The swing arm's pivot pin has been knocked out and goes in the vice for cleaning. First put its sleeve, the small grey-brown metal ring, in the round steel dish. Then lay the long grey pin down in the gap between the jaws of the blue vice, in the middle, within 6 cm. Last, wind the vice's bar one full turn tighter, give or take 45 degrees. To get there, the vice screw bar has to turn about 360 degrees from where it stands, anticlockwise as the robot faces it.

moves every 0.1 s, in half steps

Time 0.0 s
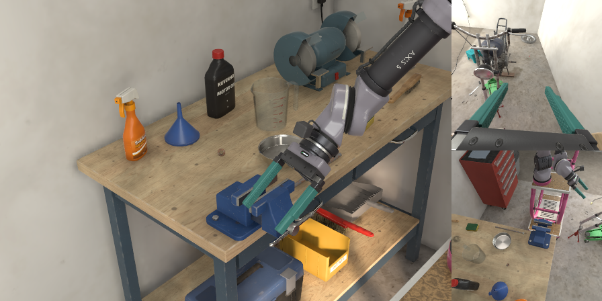C531 R509662459434560454440494579080e616554474

R501498498500500500470
R501502511
R500506532500502500500
R498512558500506500500
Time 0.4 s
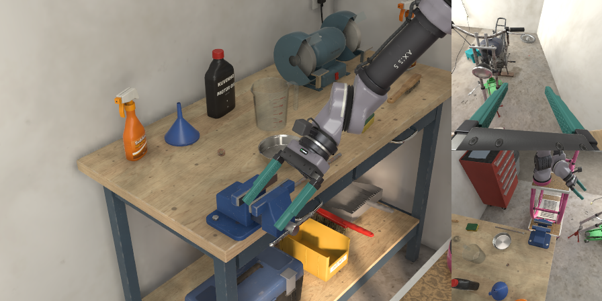C531 R509663464434560455440494580068e615554475

R497518581500508500500
R497522596501508498500
R497524602501510498500
R498524604498512499500
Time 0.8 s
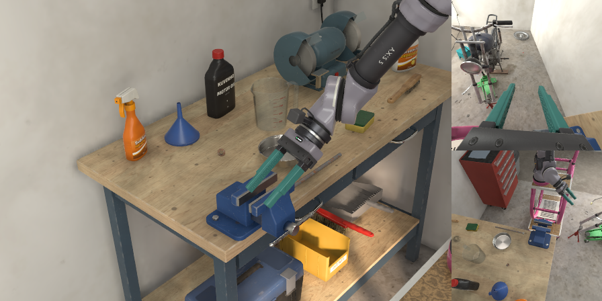C531 R508669486431560460446495584050e607556480

R497524606498512499500
R495522606501514498500
R496522604501514498500
R496524604501514498500
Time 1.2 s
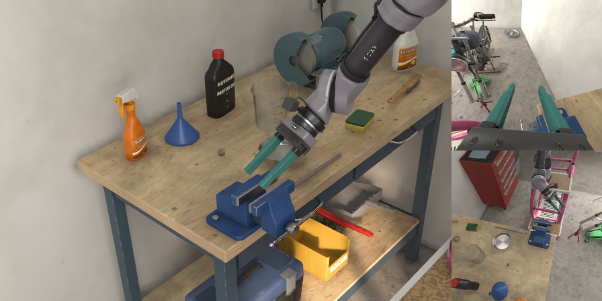C531 R507674510428561466455496589050e598559489

R495524606501514498500
R495522606501516498500
R497524606501516498500
R498524604499516497500
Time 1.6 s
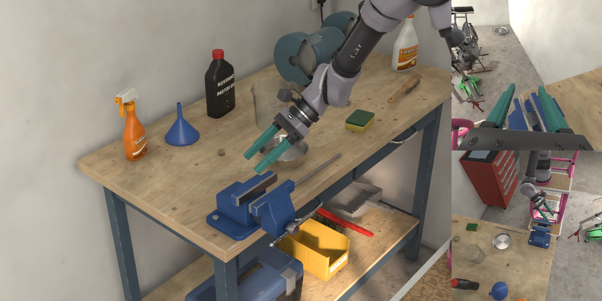C531 R506680534426562474465497594050e589564499

R497524606498516499500
R496522604500516500500
R497522606501516498500
R497522606501516498500
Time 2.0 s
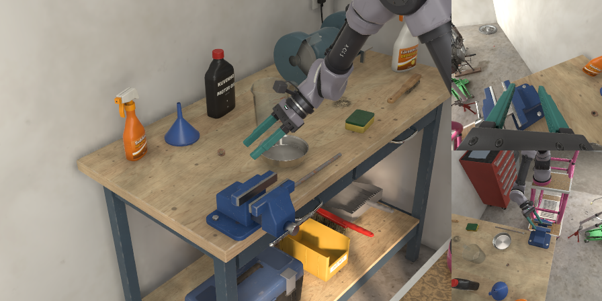C531 R506686558424562482476499597050e581571510

R498524604501516498500
R496522604501514498500
R497522606501514498500e470544547
R497522606500516500500e470546547
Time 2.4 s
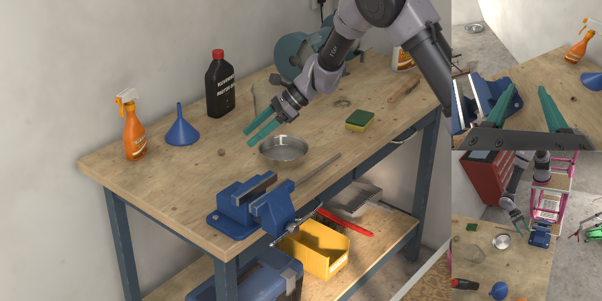C531 R505691582424564490487499599050e575580522

R496522604500516500500
R496524604501514498500
R496526604501512498500
R493528601500512500500
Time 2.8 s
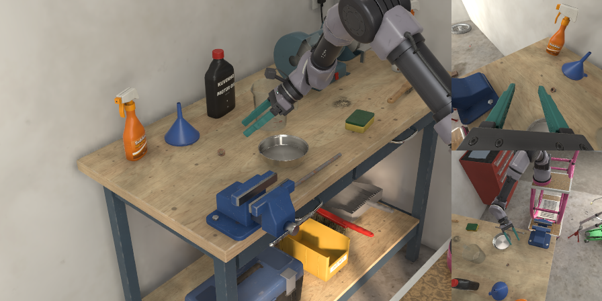C531 R504698606424565497497500600050e570592533

R489534599502512501500
R483542593502512501500
R476550587501510498500
R468558572501508498500
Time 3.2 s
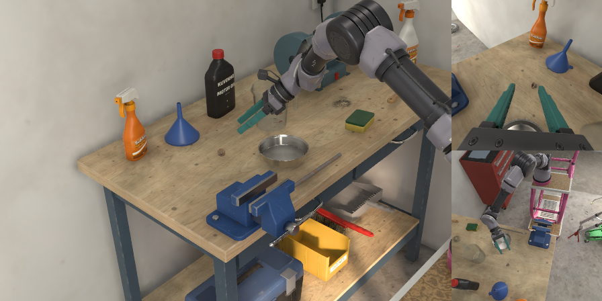C531 R499708626424565503504500600050e566609545

R462564553
R464556533
R472542514
R483522501
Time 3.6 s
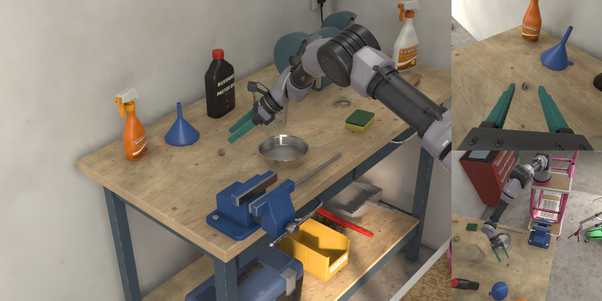C531 R493720633424565503505500600050e563624552

R492506498
hold
hold
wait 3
R499494496
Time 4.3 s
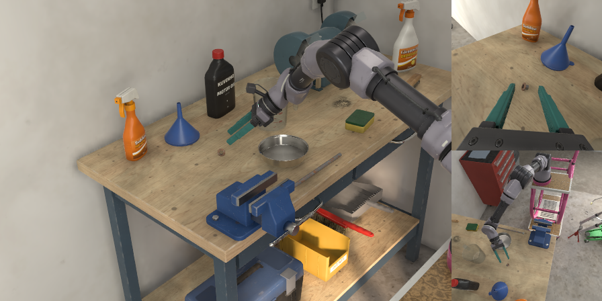C531 R492720633424565504505500600050e562625552

R500494494
hold
hold
hold
R492508498
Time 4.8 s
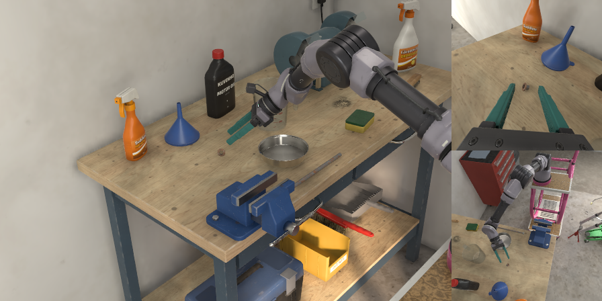C531 R492720633424565504505500600050e562625552

R484520497
R478534497
R476538496e484542503
R478534497501500503500
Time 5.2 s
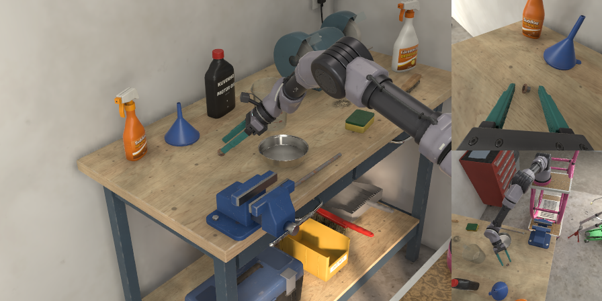C531 R487728632424565504505500600050e560632553

R482526498
R488520498
R489512496
R495506496
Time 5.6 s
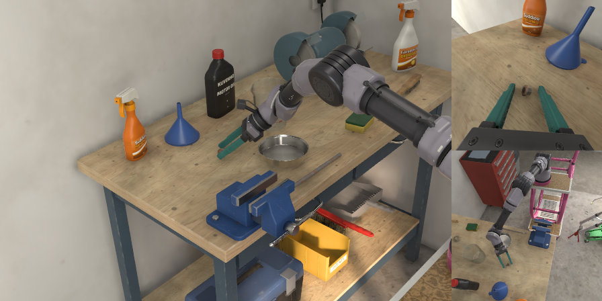C531 R484733633424565504505500600050e559637553

hold
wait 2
R501496498500500500460
R501496498500500500460
R501496498500500500460
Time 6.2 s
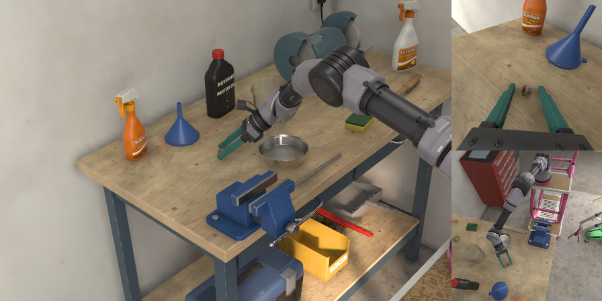C531 R484733633424565504505500600047e559637554

hold
R499496497500500500468
hold
hold
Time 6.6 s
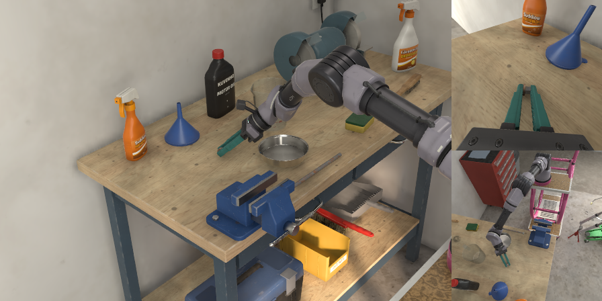C531 R484733633424565504505500600015e559637554

hold
R503488497
R509472497
R519454493
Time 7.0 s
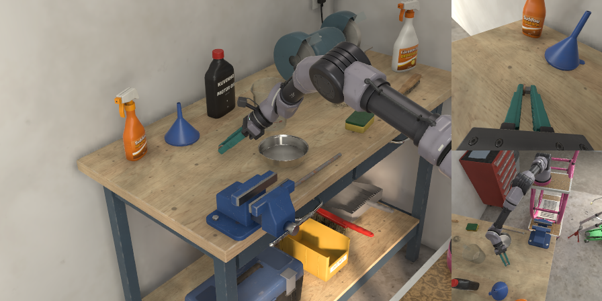C531 R486729632424565504505500600015e559635553

R530436493
R544428489501498498500
R562432484499496497500
R577448483499494497500
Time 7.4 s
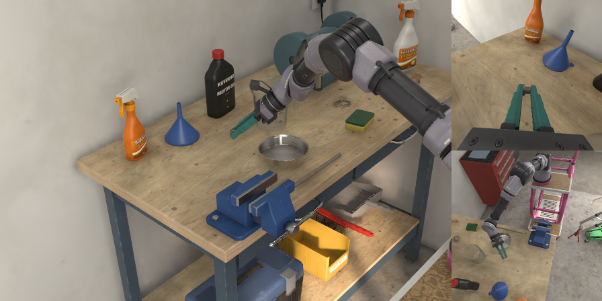C531 R497715630424565503504500600015e563620550

R588468480e535448496
R595486478500494500500e535458501
R595496478500494500500
R592508481499496497500
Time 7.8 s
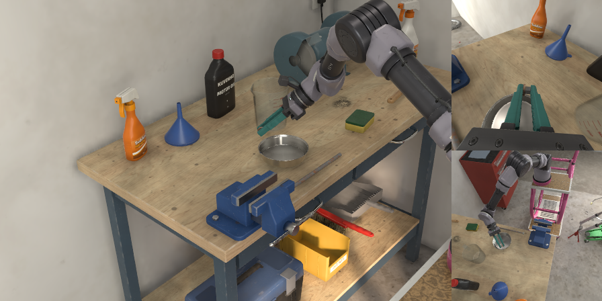C531 R517713626424566501500499600015e572610551

R582518480499496497500
R564518483
R545518489
R524512491
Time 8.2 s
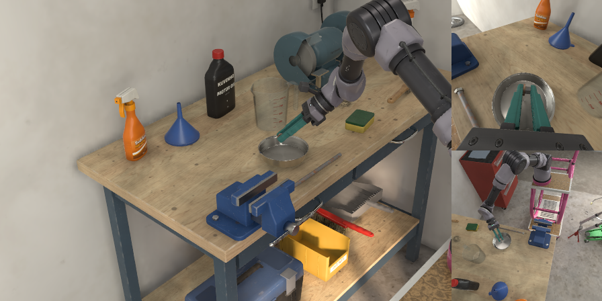C531 R530718623425566499499500600015e578608553

R510504495
hold
hold
hold
R497514495
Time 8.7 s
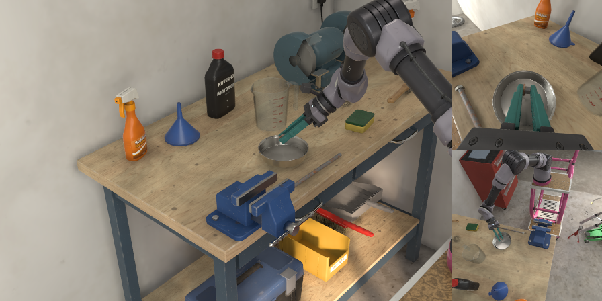C531 R530719623425566499499500600015e578608554

R494530494
R494538494
R497536495
R499530497
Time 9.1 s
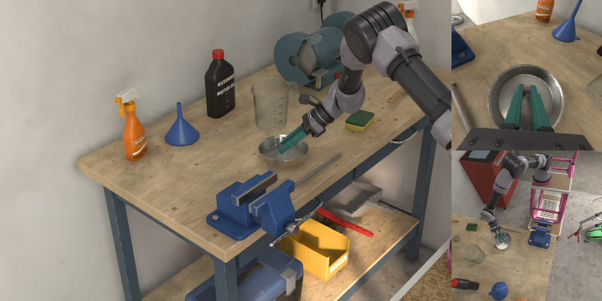C531 R529727623425566499499500600015e577614556

R501518498
R501508496
hold
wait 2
R499496497500500500523
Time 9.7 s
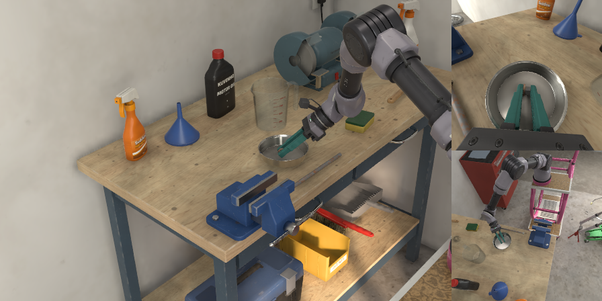C531 R529730622425566499499500600015e577616557

hold
hold
hold
hold
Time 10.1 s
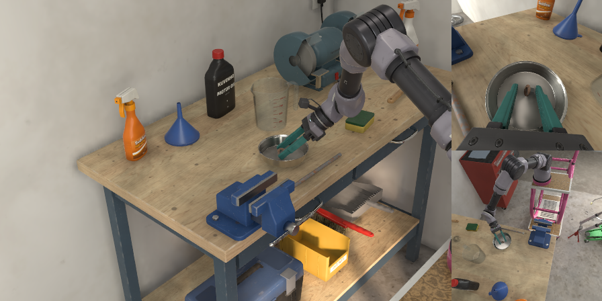C531 R529730622425566499499500600038e577616557

hold
R503486497
R509470499
R516452495499492502500
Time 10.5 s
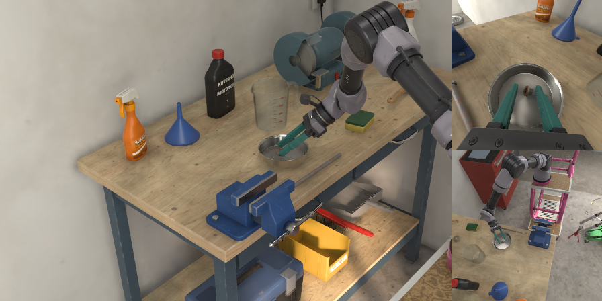C531 R530726622425566498498500600038e578614557

R526438492499480504500
R535432488499470504500
R542436482498460506500
R552452477498456508500
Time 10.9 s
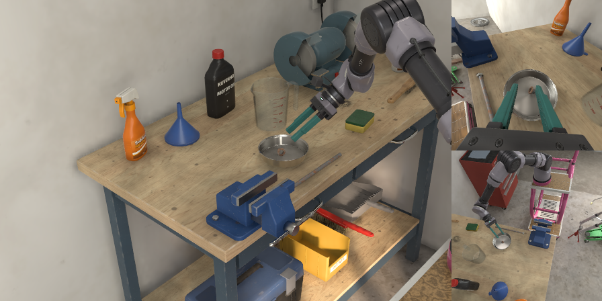C531 R539712620425563479474500596038e586609558

R562472476496456507500
R565490473496454507500
R568504471496454507500
R566520471496456507500
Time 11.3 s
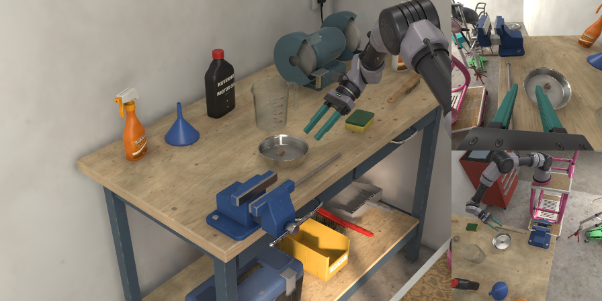C531 R553712615434559453443501582038e598614566

R563530474498460508500
R550534481498472506500
R533530488499484502500
R518520491
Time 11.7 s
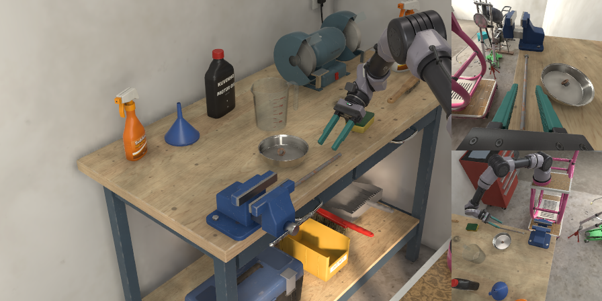C531 R563719611441556441429500571038e605623572

hold
hold
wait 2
R492510491
R486524485
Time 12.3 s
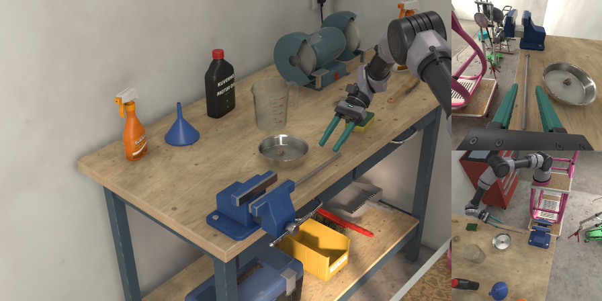C531 R563721611441556441429500571038e605624572

R481536479500498500500e478522503
R480542479
R483538482
R490528486500500500500
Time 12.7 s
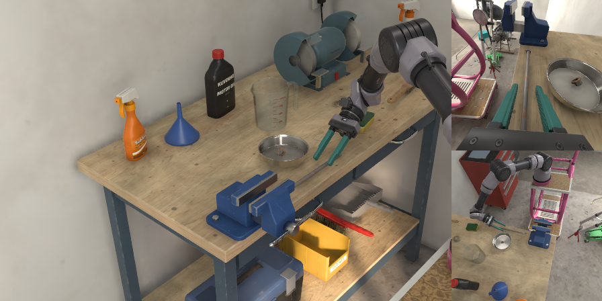C531 R559730607442556441428500570038e600629573

R494520492
R497514495
R499506496
hold
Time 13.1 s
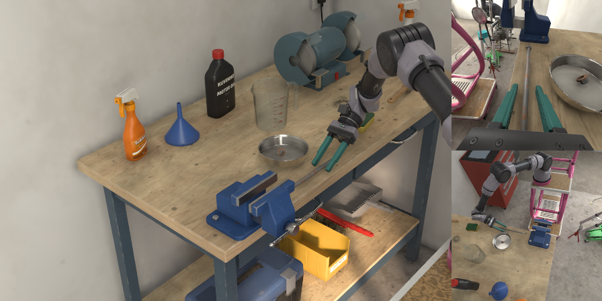C531 R558733606442556441428500570038e600631573

hold
R499498496500500500462
hold
hold
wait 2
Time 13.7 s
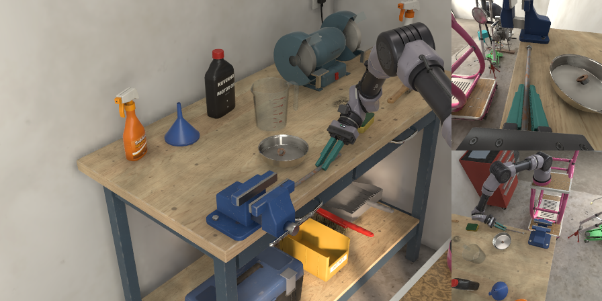C531 R558733606442556440428500570011e600631573

hold
R499492497
R499478497
R501462498
R501454498
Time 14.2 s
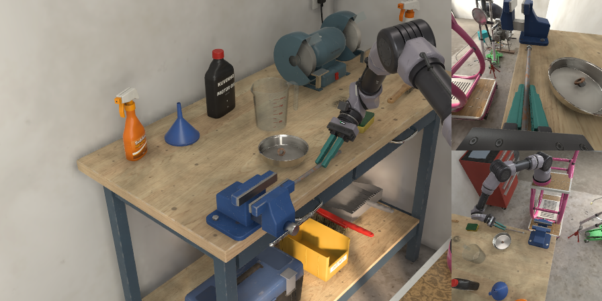C531 R558730606442556441428500570011e600628572

R501454498
R501462498
R501474498
hold
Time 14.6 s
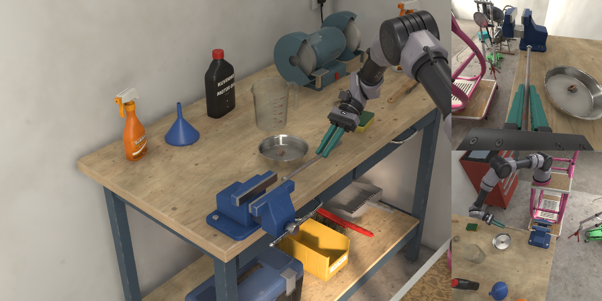C531 R558722606442556441428500570011e600623570

hold
hold
R497480491
R491462482
R485444474
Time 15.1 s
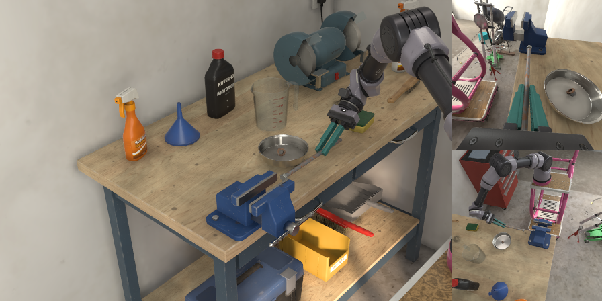C531 R557719604442556441428500570011e600619569

R480434464
R473424453
R468420443
R463426433
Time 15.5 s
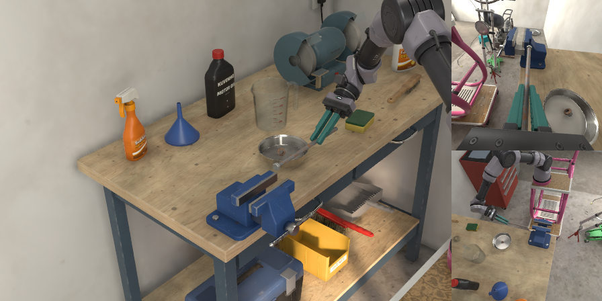C531 R551703595442556441429500570011e597604559

R457438423497498501500
R451456417
R450472413
R449486410
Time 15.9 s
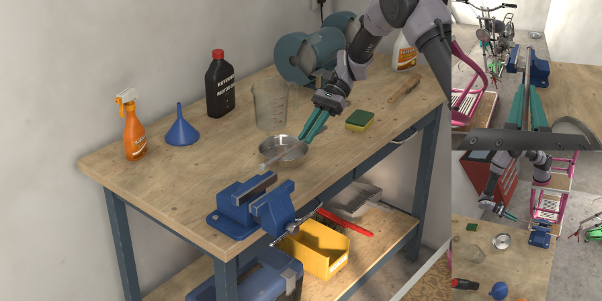C531 R541694578442556440428500569011e592591547

R449496410e465470451
R456512423
R465524438
R477534459
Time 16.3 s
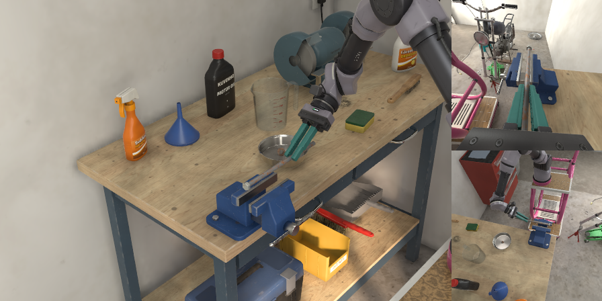C531 R531697561442556440428500569011e585587539

R486540477
R494544487
R495546490
R490542486
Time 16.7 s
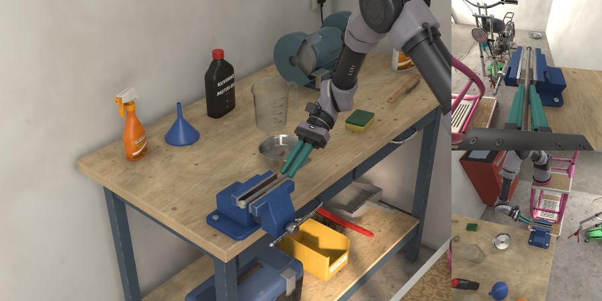C531 R529708558442555440428500569011e581592543

R485540482
R478532476
R474524471
R476516471
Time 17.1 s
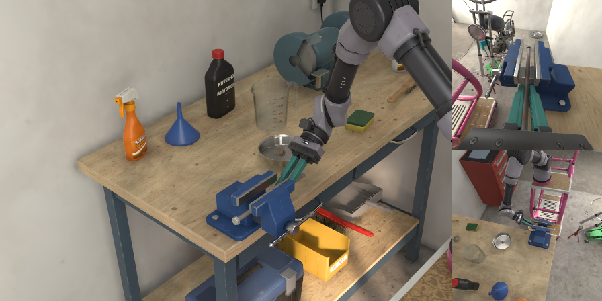C531 R524716553442555440428500569011e577597544

R483512476
R490506484
hold
hold
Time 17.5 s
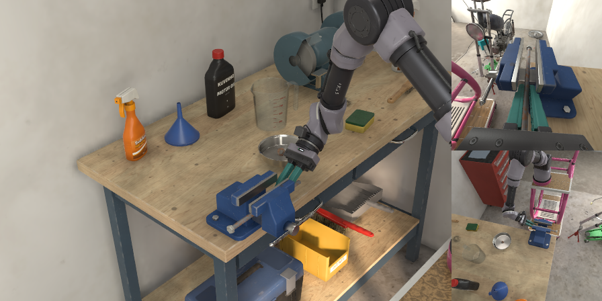C531 R521718550442556440428500569011e575598543

R501494498
hold
hold
R501498498500500500513
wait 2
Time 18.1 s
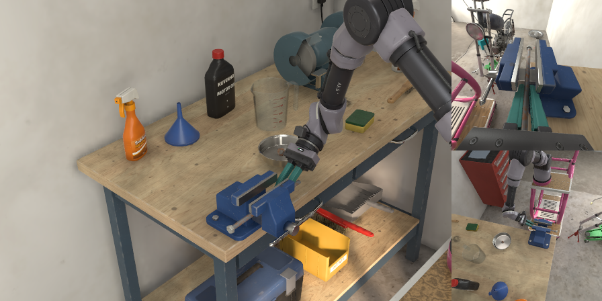C531 R521718550443556440428500569011e575598543

hold
hold
hold
R505490504
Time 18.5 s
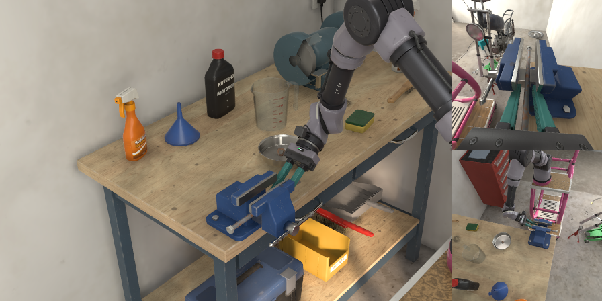C531 R521718550442555440428500569024e575598543

R517478514
R531468527
R540460538
R540460538
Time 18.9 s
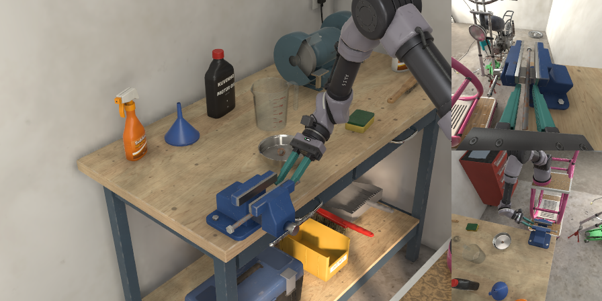C531 R527712556442556440428500569024e580595544

R531468529
R518480516
hold
hold
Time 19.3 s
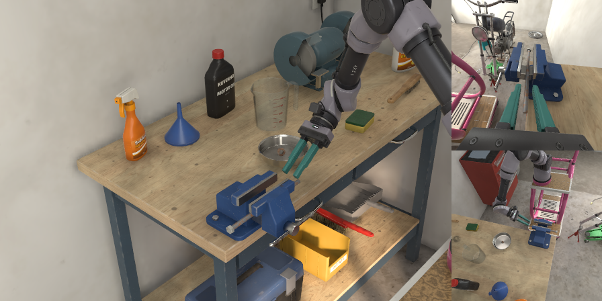C531 R531708561442556440428500569024e583593544

R501498498
hold
hold
R499488489511498499476
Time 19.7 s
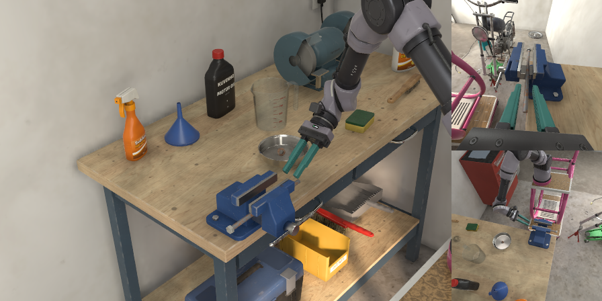C531 R532708561442555440428500569024e583593545

R499478483523498499500
R498468474534498498500
R499464470540498498500
R498462466545498496500
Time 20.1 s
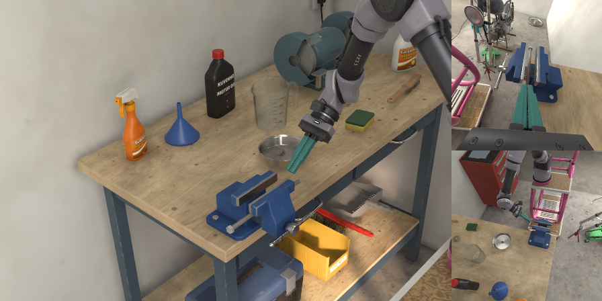C531 R531702557444568454427485566000e585580530

R497462463546500494500
R493464462546502494500
R493470464544504493500
R491476463542508493500
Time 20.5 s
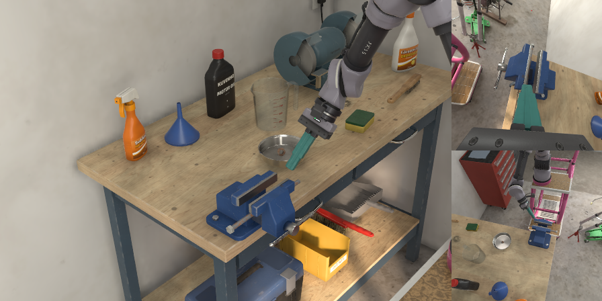C531 R530695549447582481427466559000e591566507

R491478463541510490500
R489482463542514488500
R488488467539516489500
R491494470533516490500
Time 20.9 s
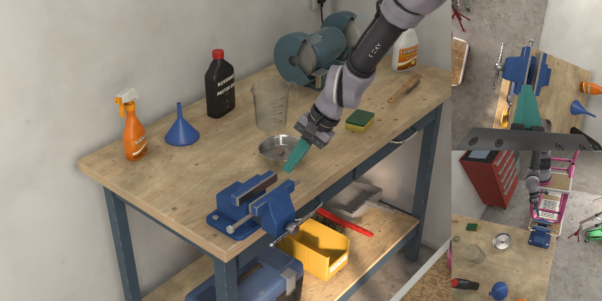C531 R527691541453587512429454554000e598559490

R494500473529516488500
R492502474528518490500e485498455
R488504473532520491500e472504457
R489508469535522495500e462508462
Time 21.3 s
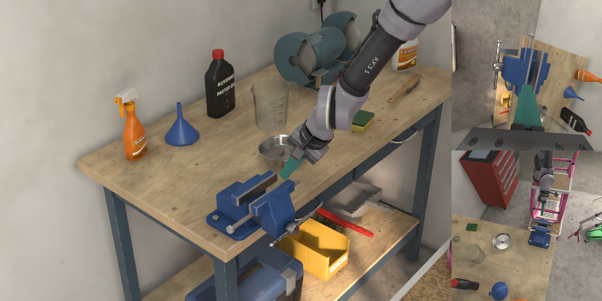C531 R525692536463585537433448552000e595558481

R491512470537524497500e445516461
R491516470538522500500e428524456
R493522470539520504500
R493528470538520506500
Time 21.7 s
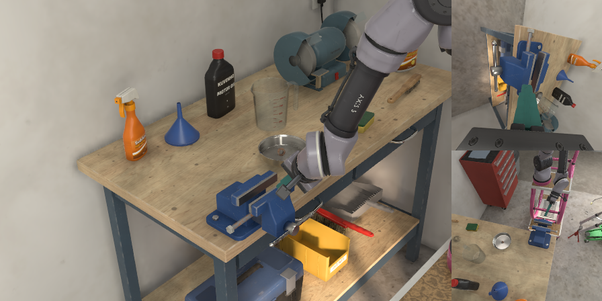C531 R523696529471571564441434546000e581564472

R495534469539518508500
R493544468541512511500
R491556470538508512500
R486564470528504511500
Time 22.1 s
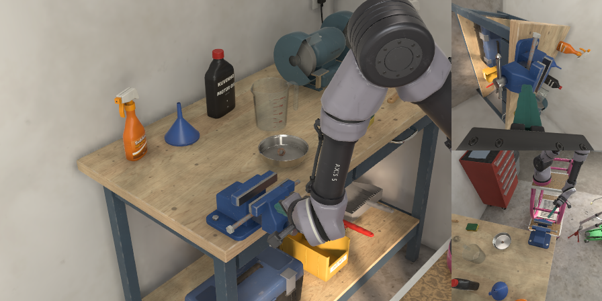C531 R521707523475547584451418530000e555582454

R478572472509496505500
R475578479494494498500
R482584490487496496500
R493586502483498494500
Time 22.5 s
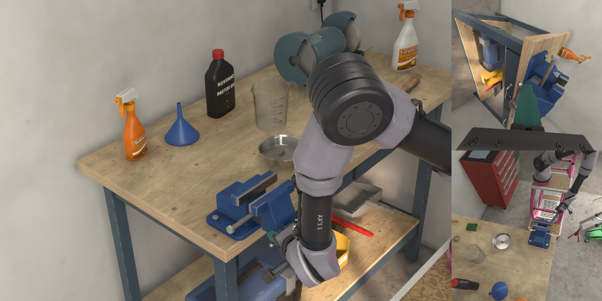C531 R517724518472546584451418529000e541599447

R508586513483502494500
R526578525486508498500
R544564539490512499500
R558544548494516498500e471538543
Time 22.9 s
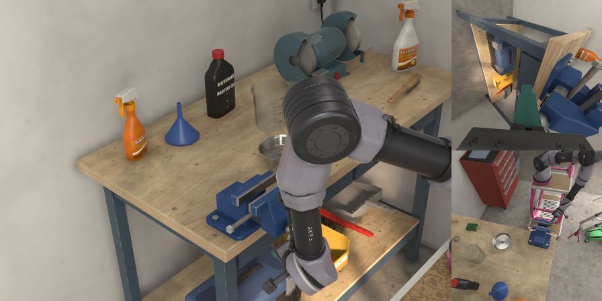C531 R521740524478554581451422539000e532610454

R568518549498518499500e481522538
R575492547504520501500e491508527
R571458546510518501500
R567436534513516500500
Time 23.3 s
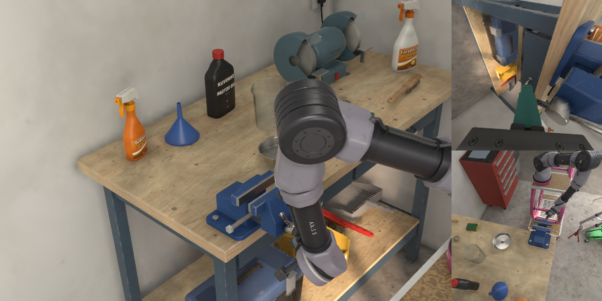C531 R533740535487552585456421542000e530613460

R556414522515514500500
R530406510516508501500
R512406495518504502500
R493410481516498503500
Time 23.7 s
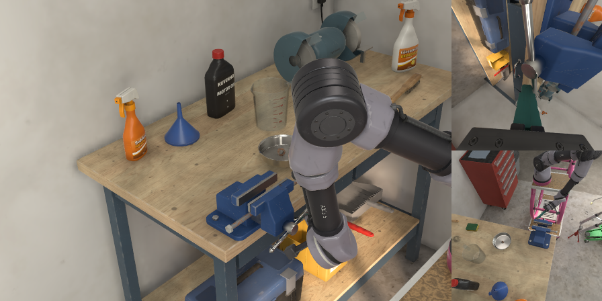C531 R541722538493542591459416535000e538602455

R476416469514494502500e551442466
R459430464512490502500
R439452460508484501500
R428480456504480501500
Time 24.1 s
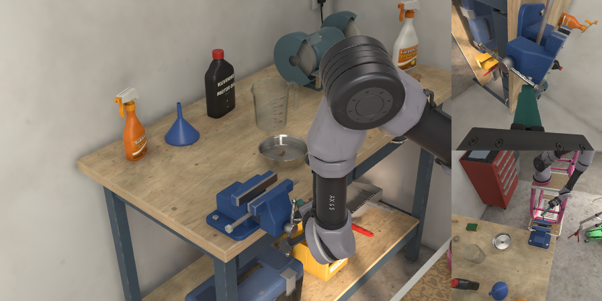C531 R533708530485535592457413526000e548591448

R422508456497480501500
R421528460492480499500
R435548468488482498500
R457556476488488498500
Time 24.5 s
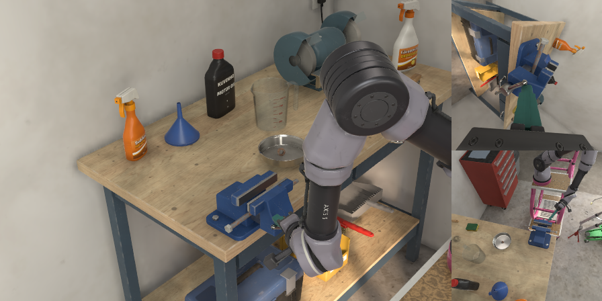C531 R519714521474540588453415525000e546593446

R476548484490492497500
R489528488492496498500e487510515
R502504486e501494509
R510486476e517482493
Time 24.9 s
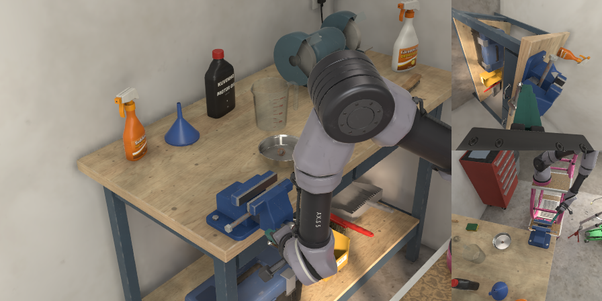C531 R516720518472545585451417527000e543596447

R516472463
R519464460
R517468466
R512478476
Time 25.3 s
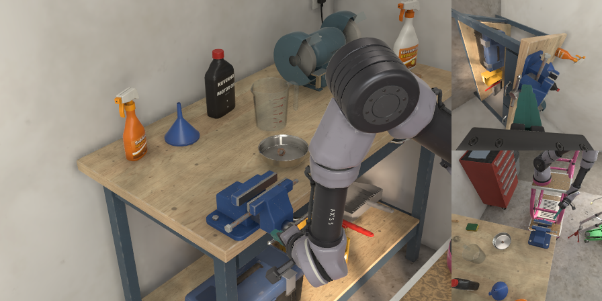C531 R519714510471545584451417528000e550590443

R506488487
R503496497500500500500
hold
hold
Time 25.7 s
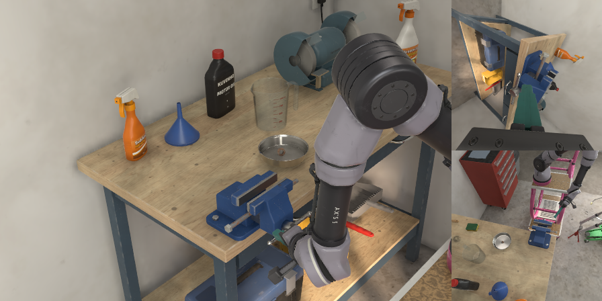C531 R519713509471545584451417528000e552589443

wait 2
R502498501
R504500501
hold
R502498501
hold
R501498498500500500540
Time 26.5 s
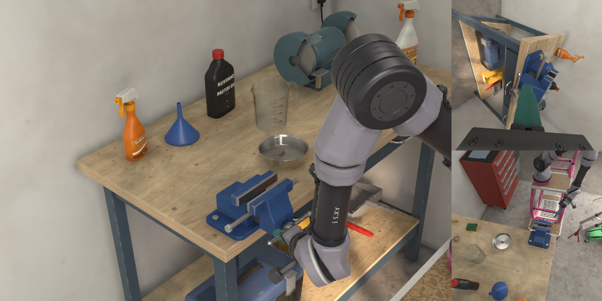C531 R520713509471545584451417528000e552589443

R503494490500500500540
R508488482500500500540
R511484472500500500540
R512480468500500500540
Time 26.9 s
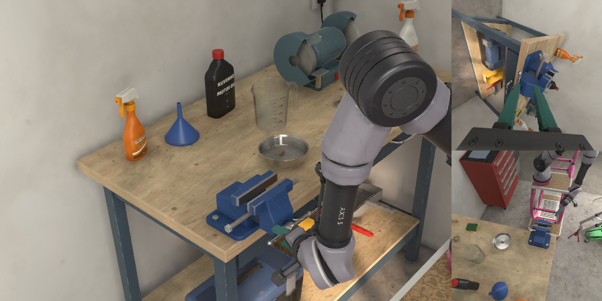C531 R521711505471545584451418528039e554587441

R511482472500500500532
R509486478
R506492487
hold
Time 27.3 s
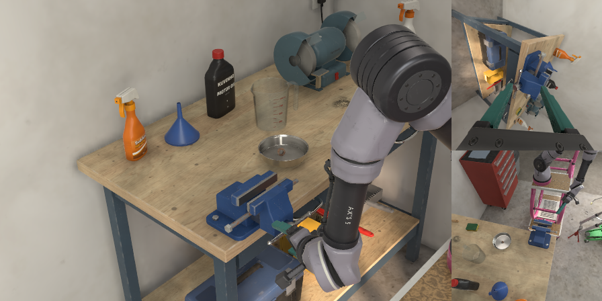C531 R523708501471545584451418528060e558584439

hold
hold
hold
hold
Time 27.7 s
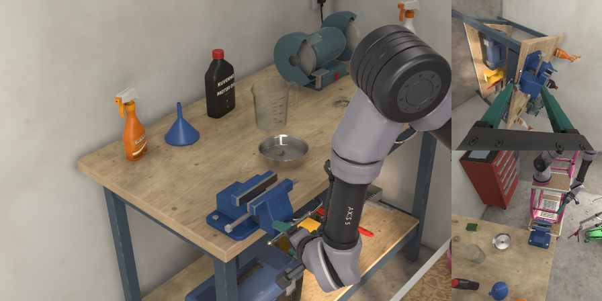C531 R523709501471545584451418528060e558584439

hold
hold
hold
hold
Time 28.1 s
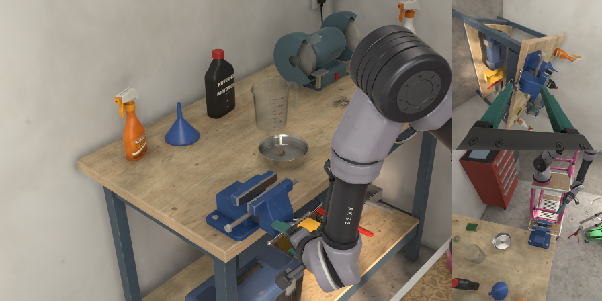C531 R522709501471545584451418528060e558584439

done
